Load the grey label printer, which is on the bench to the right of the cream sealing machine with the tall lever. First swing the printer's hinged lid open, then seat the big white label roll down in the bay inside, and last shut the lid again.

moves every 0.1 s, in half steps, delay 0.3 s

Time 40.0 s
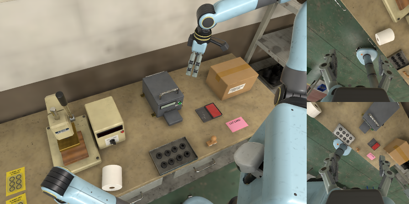C552 R550660425501600500535500594104e621570417 L440713300501600500535500594104e509681273

hold
R500502500 L500502500
R500512500e500514500 L500512500e500514500
R501526499e500528500 L501526499e500530500
R501542499e501542501 L503542500e500544500
R500550500e499548504 L500550500e501548499
R500558500e497552506 L500558500e503552500
R500552500e499550504 L500554500e501550499
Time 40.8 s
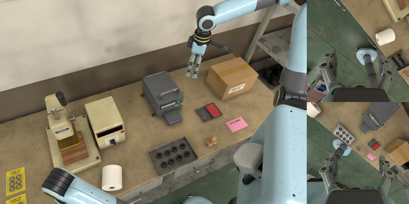C552 R550664425501600500535500594104e621574417 L440717300501600500535500594104e510686273

R501546499e501546501 L501546499e500548500
R501542499e500544500 L501542499e500546500
R501544499e500544500 L501542499e500546500
R500544500e500546500 L500544500e500546500
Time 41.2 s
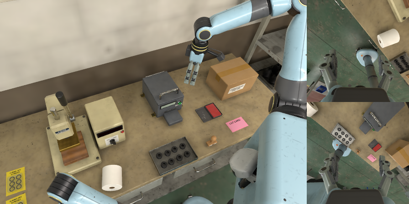C552 R550675425501600500535500594104e621585418 L439728300501600500535500594104e510696273

R500546500e501548501 L500546500e500548500
R501546499e501548501 L500548500e500548500
R501544499e501546501 L500546500e499546501
R501542499e501546501 L500544500e499546501
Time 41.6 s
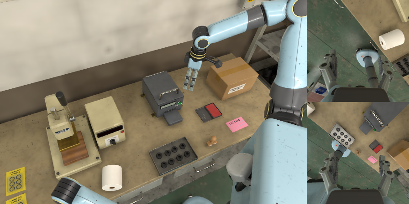C552 R550684425501600500535500594104e621594418 L439737300501600500535500594104e510705273

R500542500e501546501 L500544500e499546501
R501538499e503544500 L500540500e499546501
R503526500e504538496 L500530500e496538501
L500514500
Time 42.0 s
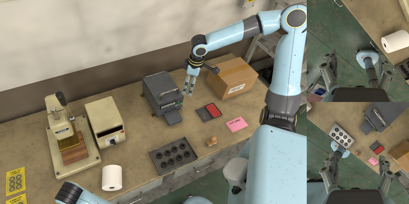C552 R550693425501600500535500594104e621603418 L439746300501600500535500594104e510715273

R500502500
hold
hold
hold
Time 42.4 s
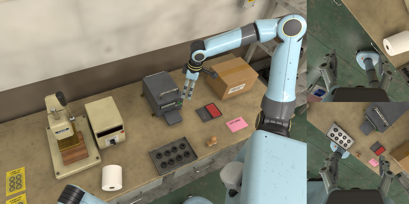C552 R550698425501600500535500594104e622608418 L439751300501600500535500594104e509720273

hold
R503500500
R504502501500502500500
R506506506500504500500
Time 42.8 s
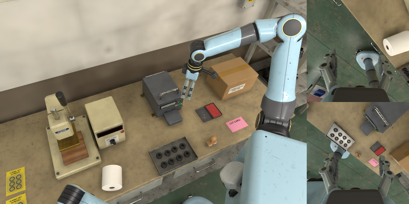C552 R550698425501600500535500594104e622608418 L439751300501600500535500594104e509720273

R508514514503506500500
R511520520503508500500
R514528526503512500500
R515534530506516500500
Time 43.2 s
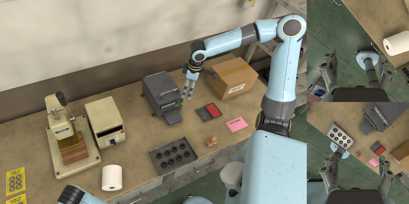C552 R551699426501600500537499593104e623610420 L439751300501600500535500594104e509720273

R515540536507518502500
R515546538508522503500
R515554541508524506500
R512560541510528507500
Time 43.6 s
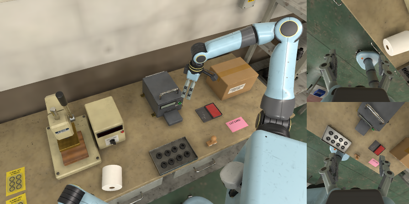C552 R553706432500600503546497589104e627618428 L439751300501600500535500594104e509720273

R507566541513532510500
R502568540513536513500
R497572537513538516500
R494574534512542521500
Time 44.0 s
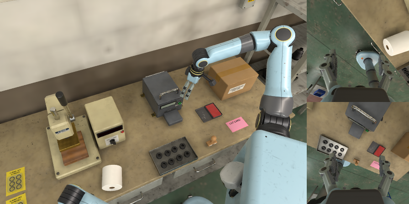C552 R555718441496599510562495578104e633636438 L439751300501600500535500594104e509720273

R490574530512546524500
R483572522511550528500e528648512
R479568518511552531500e521640499
R476564512508556534500e519650488
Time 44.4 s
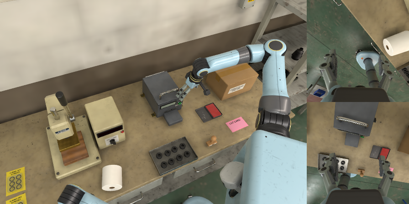C552 R554732447487597520582500557104e639662445 L439751300501600500535500594104e509720273

R474556508507558538500e513644476
R476552501505560540500
R477544497504560541500
R480538494501560541500 L501500499
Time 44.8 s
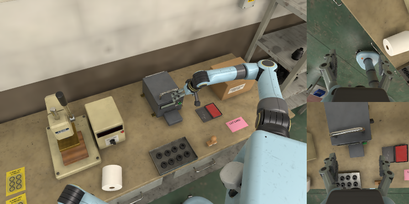C552 R549745450475591532596518523104e642690443 L439751300501600500535500594104e509720273

R485530493501560541500
R487524490499560540500
R492520489498558538500
R496516487497554537500
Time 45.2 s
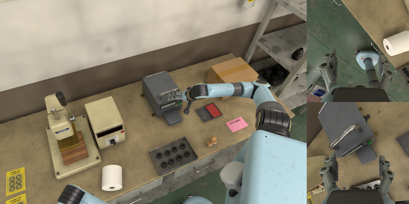C552 R545753450466583545588545483104e643715433 L439751300501600500535500594104e509720273

R499512487498550535500
R503508489498546530500
R504506487498540527500
R506504489497534523500
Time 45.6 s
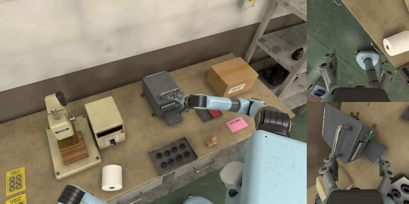C552 R544756448466575557561564453104e640733420 L439751300501600500535500594104e509720273

R506504489498528518500
R506502492500522514500
R503500494500514508500
R503500497499506504500
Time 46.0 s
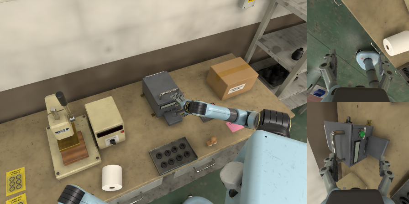C552 R545757445469571564536571439104e638742410 L439751300501600500535500594104e509720273

hold
R500500500500500500500
hold
hold
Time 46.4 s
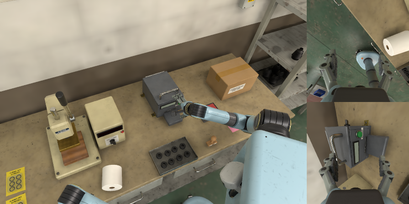C552 R545757445470570565529572437104e638744407 L439751300501600500535500594104e509720273

R490516518501502501494
R478532535501502501490
R470542549
R470538552
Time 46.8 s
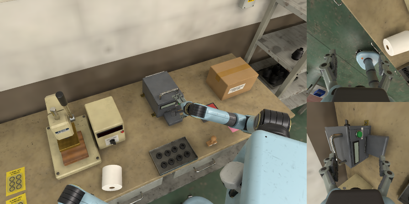C552 R544758446470569566529572437104e637744407 L439751300501600500535500594104e509720273

R475528552500500500500
R480512545499500501500
R487484532496500499500
R493458518494500497500
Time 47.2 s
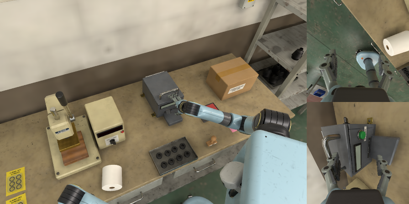C552 R539766456471570566529572437094e632745407 L439751300501600500535500594104e509720273

R491432517494500497503
R488420522493500498490
R484410535
R480408545500500500471
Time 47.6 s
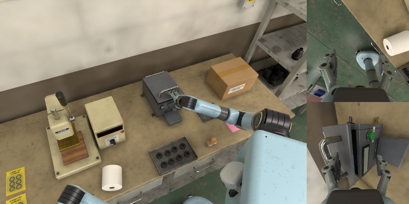C552 R536760460472572563529569434095e628741414 L439751300501600500535500594104e509720273

R478410552504500501500
R477416556506500503471
R475424558506500503500
R477430556504500501476
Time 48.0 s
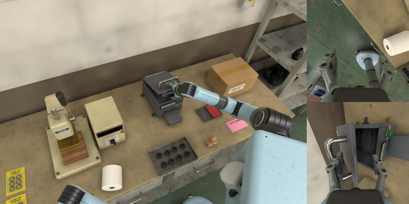C552 R533742468472572563529569434065e622732425 L439751300501600500535500594104e509720273

R477434553
R478434552500500500490
R480430548497500500500
R481424544497500500510
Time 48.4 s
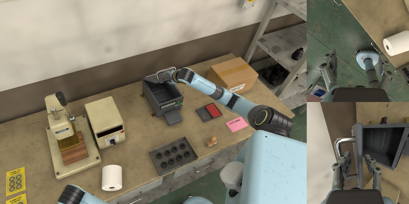C552 R528728480471571564529570435032e613725430 L439751300501600500535500594104e509720273

R478422549504502501500
R472424560510502504521
R465434579515500507500
R459444593518500507510
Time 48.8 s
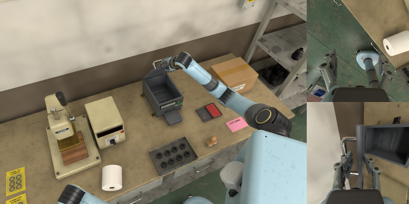C552 R523714490471572563529570434038e602718433 L439751300501600500535500594104e509720273

R459460596517500506500
R461476589513500507506
R468488576
R474494562
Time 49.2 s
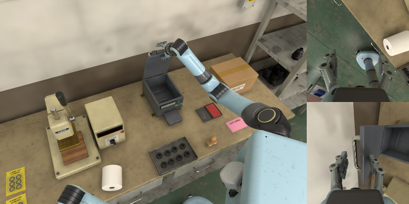C552 R515703507469565570527576441061e589711433 L439751300501600500535500594104e509720273

R482498542
R488500525
R496500513
hold
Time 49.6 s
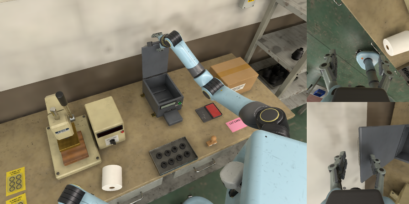C552 R510701520468562571525578443064e581703433 L439751300501600500535500594104e509720273

hold
hold
R512492478503500500505
R522486454
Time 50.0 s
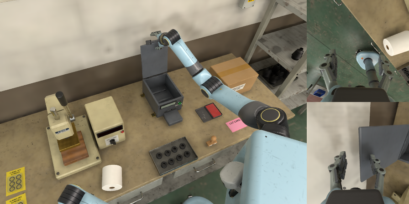C552 R509701522468562572525579444064e580702433 L439751300501600500535500594104e509720273

R526484432500498497500
R522488422497496497504
R514496405493492496500
R506504394490488493505
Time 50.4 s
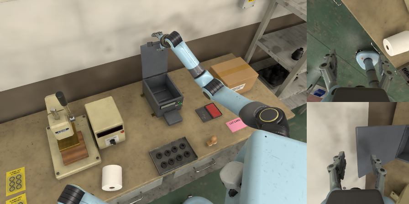C552 R512699514468561572525579445069e585707433 L439751300501600500535500594104e509720273

R493516387487482490500
R480526385483478488506
R470534386482474487500
R465538389480472488505
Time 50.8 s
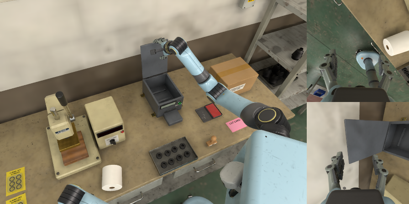C552 R514700494464565567533576443078e589714432 L439751300501600500535500594104e509720273

R465538389482472490500
R465538389480472491505
R463538388482470493500
R463538388483470494505
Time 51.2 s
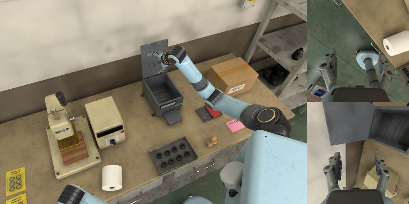C552 R507707472459575552548566442088e585720426 L439751300501600500535500594104e509720273

R463538388483470497500
R463538388483470497503
R462538389483468497500
R462538389483466497500
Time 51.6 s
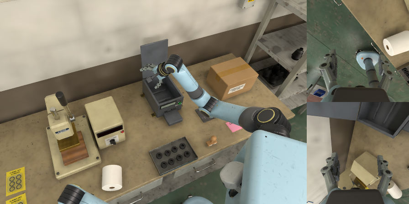C552 R500714451453581535561558446098e579726417 L439751300501600500535500594104e509720273

R460538391483466500500
R460538391483466500503
R459538392483466500500
R459538392483466497500
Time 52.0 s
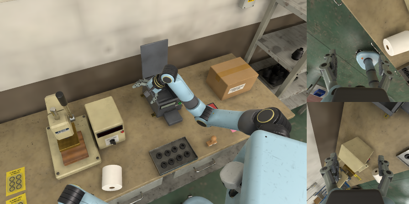C552 R492722429449585515573552456100e573731406 L439751300501600500535500594104e509720273

R459538395484464496500
R459538395484464496500
R459538395485464493500
R460538396485464493500
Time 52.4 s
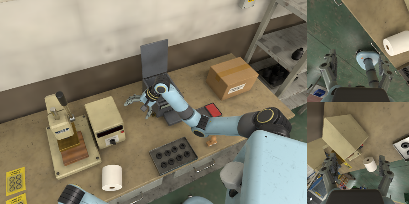C552 R484730408450586493583546469103e567735393 L439751300501600500535500594104e509720273

R460538396486464491500
R462542398486466491500
R464550403487470490500
R466562410489472489500
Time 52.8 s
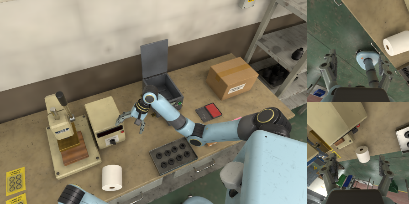C552 R475738387459587473591539487103e560733381 L439751300501600500535500594104e509720273

R467570418492478491500
R471578425493484493500
R475582437496490493500
R481578449497494494500
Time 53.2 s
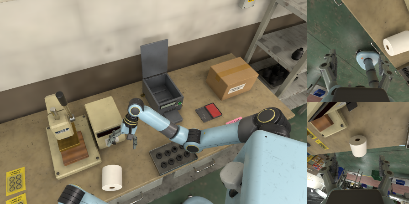C552 R468749368473587459595531503103e554729371 L439751300501600500535500594104e509720273

R486566463500498497500
R492552477501500499500
R496528490
hold
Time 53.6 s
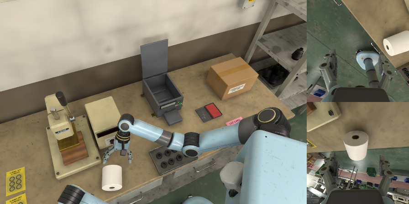C552 R463765357479587455596527508103e552728366 L439751300501600500535500594104e509720273

hold
R501500501
hold
R497508494
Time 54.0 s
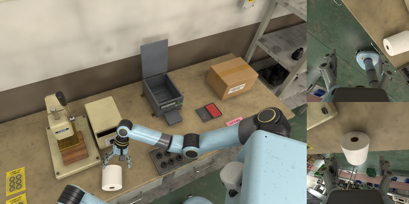C552 R462768355479587456596527508104e552727365 L439751300501600500535500594104e509720273

R490524484500498503500
R483538474
R482546470500500503500
R482546470500500503500
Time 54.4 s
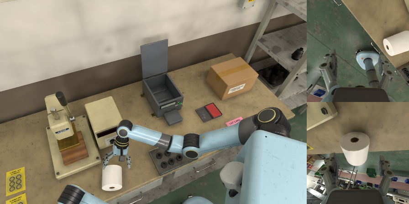C552 R462771354479587456596527509104e552727365 L439751300501600500535500594104e509720273

R486546472
R488542473
R489540474
R489536477
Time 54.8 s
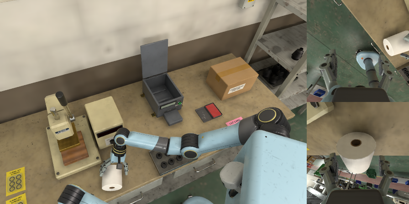C552 R458780348479587455595528510103e549724364 L439751300501600500535500594104e509720273

R489530483501502501500
R494522489
hold
hold
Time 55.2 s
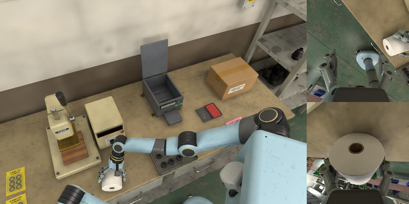C552 R455787344478587456595529510104e545718364 L439751300501600500535500594104e509720273

R504508496497500500490
R504506496497500500490 L500500500
R504506496497500500490
hold
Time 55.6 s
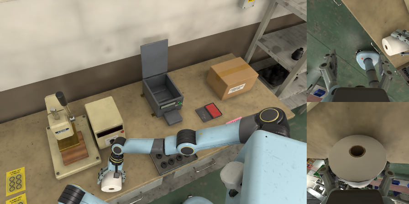C552 R455788343478587456595529509104e544716364 L439751300501600500535500594104e509720273

hold
hold
R507492504
R514474514
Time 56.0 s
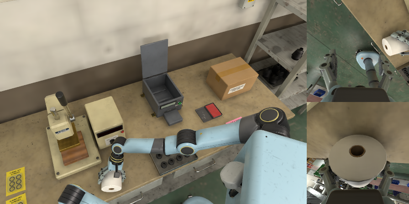C552 R455788343478587456595529510099e544716364 L439751300501600500535500594104e509720273

R521450527497498500500
R526428536496496499500 L503496500
R531412546
R533402551497500500500
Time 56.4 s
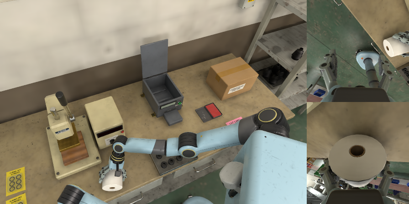C552 R457784346478587455595529509098e549723363 L439752300501600500535500594104e509720273

R535398556499502501500
R539400560500502503500
R539406566500504503500
R540412573500508503500
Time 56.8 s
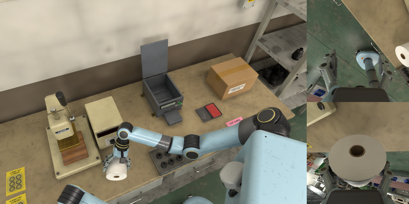C552 R464767356478586454595529508098e554730366 L439751300501600500535500594104e509720273

R543422581500512503500
R544430588500516506500
R547444594499520504500
R547454600499522501500
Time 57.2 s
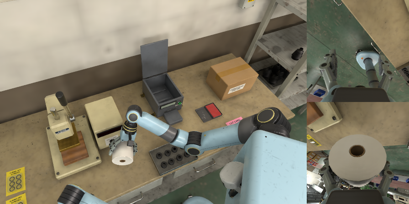C552 R472750370473585456595532503098e558733374 L439751300501600500535500594104e509720273

R547466605500526500500
R547478608500528500500
R547490611500530497500
R547496611500530494500
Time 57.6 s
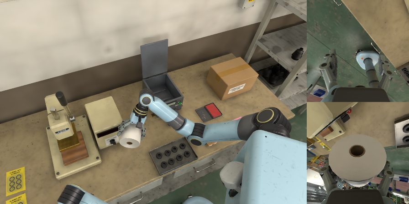C552 R481742389464585460593534488098e565735389 L439751300501600500535500594104e509720273

R545500609501532496500
R545502609503532497500
R545502609503532497500
R545502609500532497500
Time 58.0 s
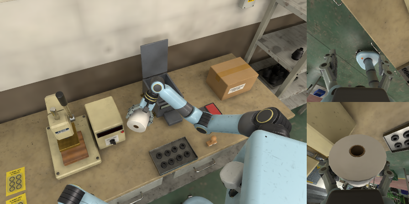C552 R490742411459585468590531468098e577734405 L439751300501600500535500594104e509720273

R545502609501534499500
R545502609501534499500
R547502608501534499500
R547502608500532500500
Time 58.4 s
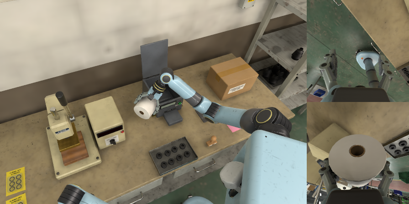C552 R499743434454586479581530449098e590731419 L439751300501600500535500594104e509720273

R548502610501532501500
R547502611503534500500
R547502611503534500500
R545502607501534501500
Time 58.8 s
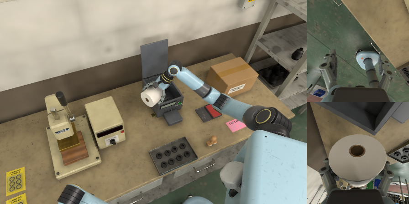C552 R508744455451586489567530432098e602725429 L439751300501600500535500594104e509720273

R544502602501532501500
R540500592501530499500
R532500575501524499500
R525498554503518500500
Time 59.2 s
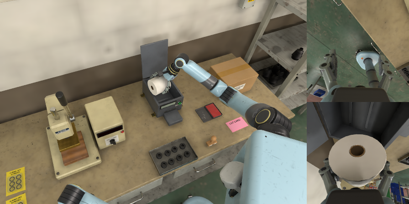C552 R517746477449586501550530419098e610718434 L439751300501600500535500594104e509720273

R514498528
R507496510
R501496499500500500500
hold
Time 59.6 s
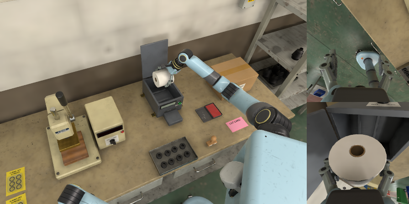C552 R522747489450586508539531413098e611715436 L439751300501600500535500594104e509720273

hold
hold
R500494497
R501492496
hold
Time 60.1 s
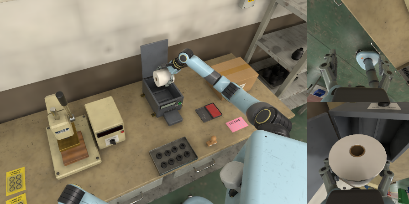C552 R522747490450586508539531413098e611715436 L439751300501600500535500594104e509720273

hold
hold
R496518499497500500500
R492544497493500498500
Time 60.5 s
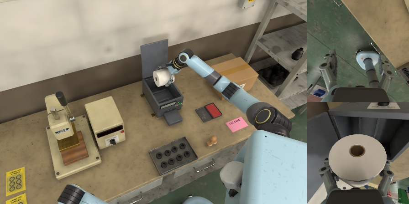C552 R522747489450586508539531413098e611715436 L439751300501600500535500594104e509720273

R486574497489498497500
R484586498487498496500
R489590500490500496500
R493586501496502499500
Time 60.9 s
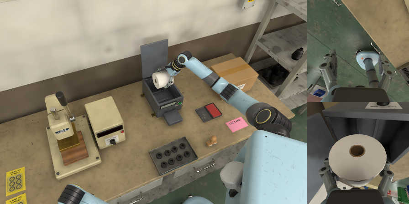C552 R520755489451587504540526412098e607718434 L439751300501600500535500594104e509720273

R497578506
R500568506500500500500
R501550504
R500532503
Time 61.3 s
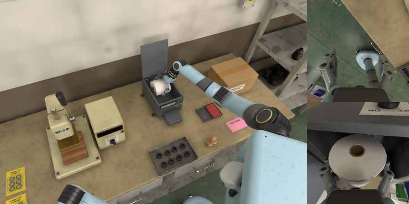C552 R518774489453588499541521411098e598720431 L439751300501600500535500594104e509720273

R501518501
R503510500
hold
R501498499
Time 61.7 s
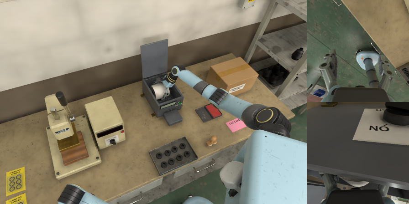C552 R517782490453588498541520411098e594720429 L439751300501600500535500594104e509720273

hold
hold
R500498500
R503502500
R501504499
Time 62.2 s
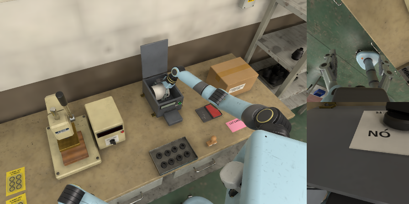C552 R518783490453588499541520411098e594720429 L439751300501600500535500594104e509720273

R501496499
hold
R501494501
hold
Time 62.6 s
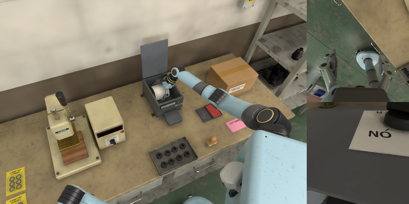C552 R517784490453588499541520411098e593720429 L439751300501600500535500594104e509720273

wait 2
R503494500501500501514
R501496499
R501494499
R501494499
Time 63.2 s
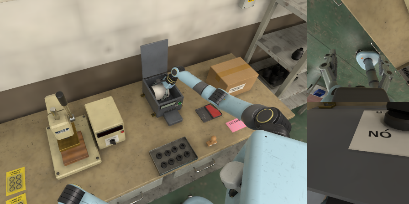C552 R517784490453588499541521411100e594721429 L439751300501600500535500594104e509720273

R504478499
R510458499
R514434500
R516420499
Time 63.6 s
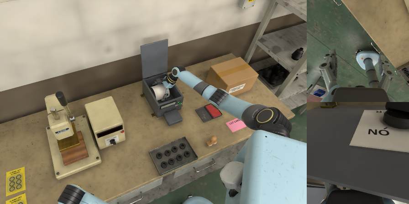C552 R518782490453588500541521411103e596721429 L439751300501600500535500594104e509720273

R516410499501500499500
R514406500504500499494
R511400503511504497500
R507398507518506496488
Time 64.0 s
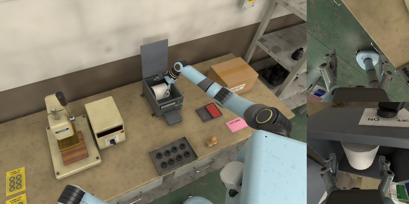C552 R521767490453588501540522411104e603719433 L439751300501600500535500594104e509720273

R503400509528508495500
R498404510534510495493
R496410510535512493500
R496412513535512493492
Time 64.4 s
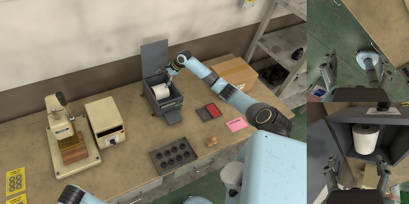C552 R522747492455588514537532413092e608716436 L439751300501600500535500594104e509720273

R493412515535512493500
R491410517535510493493
R487404524535510493500
R485400534535510493495
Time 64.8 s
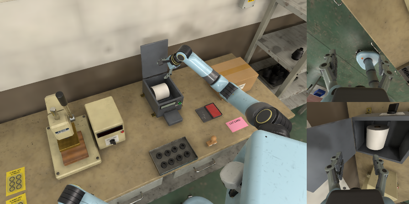C552 R521729494461583539532552421079e606715436 L439751300501600500535500594104e509720273

R480404545531510495500
R478414552524508496500
R477432551516506499500
R481452544
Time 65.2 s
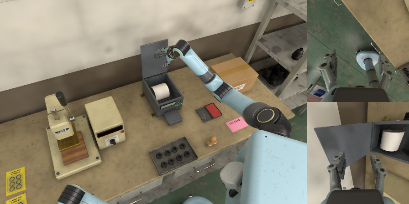C552 R519709501468574560529568432068e594712434 L439751300501600500535500594104e509720273

R487476527
R494490511503500500500
hold
R501500499
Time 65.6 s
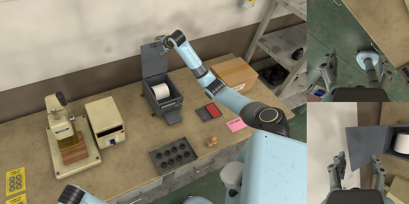C552 R515699509470570565528572436068e584705434 L439751300501600500535500594104e509720273

hold
R496510507500500500503
R487524521
R478540532500500500503
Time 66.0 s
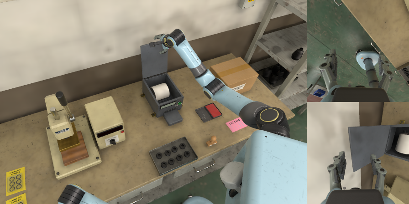C552 R515699509470569566528572437068e584706433 L439751300501600500535500594104e509720273

R475548541
R481546535
R490538521
R502522493500498500494
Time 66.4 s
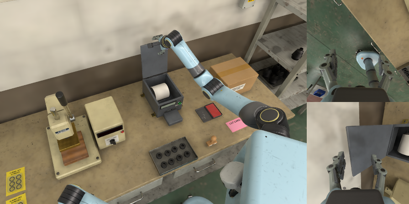C552 R511706515471570566528572437072e581705432 L439751300501600500535500594104e509720273

R516506465499498499500
R526492441494500497476
R532492430492500497500
R535496424490500496474
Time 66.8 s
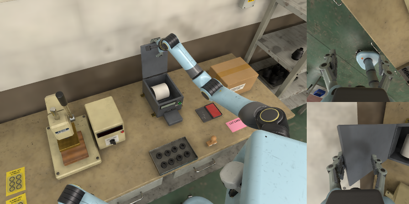C552 R511710515470569565529572437067e582707432 L439751300501600500535500594104e509720273

R536500420489500494500
R539508417489500494487
R538522418
R536538428494500497495
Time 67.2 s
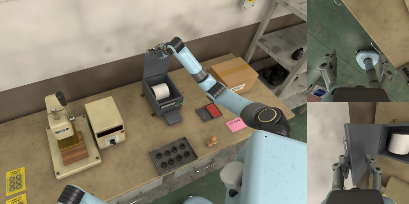C552 R517709500472573562530568433033e590713433 L439751300501600500535500594104e509720273

R532550438497500497500
R523560452500500500500
R516570468504500501500
R513568473506500503517
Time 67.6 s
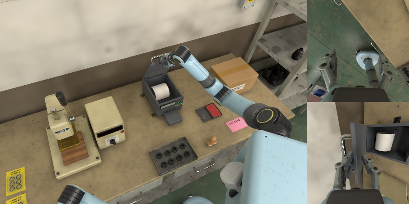C552 R524716486473575560531566431023e602719433 L439751300501600500535500594104e509720273

R517560469506500503500
R520552461506500503534
R523552455
R525558451500500500530
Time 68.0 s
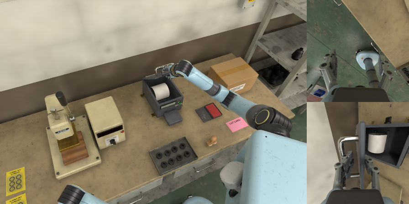C552 R527729479472572563530569434036e612725430 L439751300501600500535500594104e509720273

R523566449496498499500
R523574452494498497526
R522580454493500496500
R519582459496500499506
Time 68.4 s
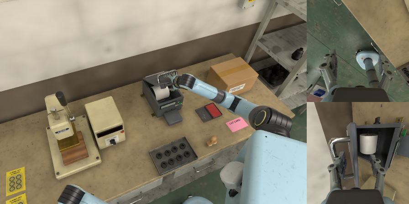C552 R532740470471571564529570435078e622731426 L439751300501600500535500594104e509720273

R516580468501500501500
R512568478506500503500
R509554483506500503500
R504534490504500501500
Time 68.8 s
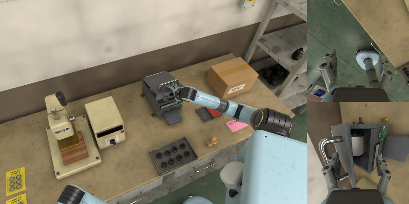C552 R536756462472573562530569434094e628738417 L439751300501600500535500594104e509720273

R503520494
R501510499
R501508499
R501506499501500501500
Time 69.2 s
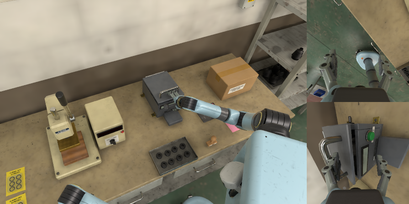C552 R537765460471570565529571436094e630743411 L439751300501600500535500594104e509720273

R501506499
R501504499
R501506499
R500506500
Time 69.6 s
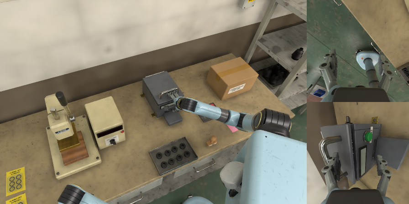C552 R537766459471570565529571436094e631744410 L439751300501600500535500594104e509720273

R500506500503500500500
R500504500
R501504499
hold
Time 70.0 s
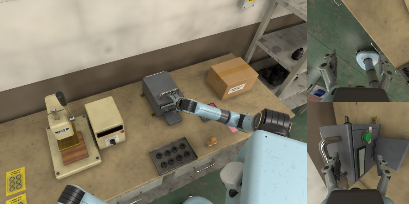C552 R537768459470569566529572437094e631744409 L439751300501600500535500594104e509720273

hold
hold
hold
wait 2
R500500500
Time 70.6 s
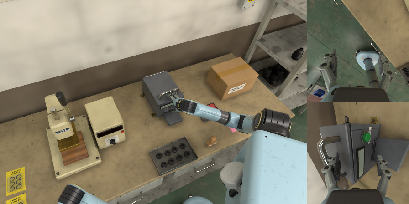C552 R537768459471569566529572437094e631745408 L439751300501600500535500594104e509720273

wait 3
R506490486499500501500
R513480470499500501504
R519464456
R522452451500500500505
R520436452
R519424456499500499503
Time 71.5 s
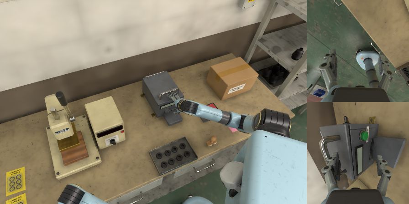C552 R539765454470569566528572437098e633744408 L439751300501600500535500594104e509720273

R516418462
R515422469
R512436475
R509450480
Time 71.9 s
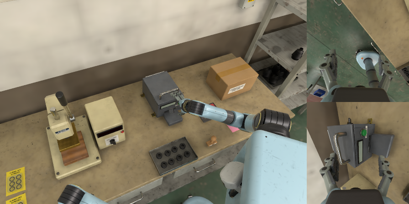C552 R543751445470570565528572436102e633743410 L439751300501600500535500594104e509720273

R506472489
hold
hold
hold
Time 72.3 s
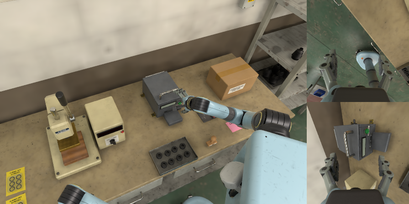C552 R545741441470570565528572436102e630741413 L439751300501600500535500594104e509720273

hold
hold
hold
hold
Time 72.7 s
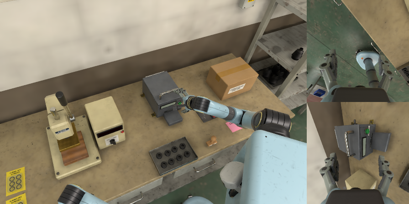C552 R545741441470570565528572436102e630741413 L439751300501600500535500594104e509720273

hold
hold
hold
hold
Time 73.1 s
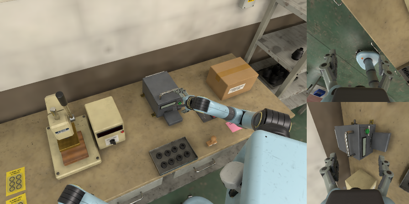C552 R545741441470570565528572436102e630741413 L439751300501600500535500594104e509720273

done
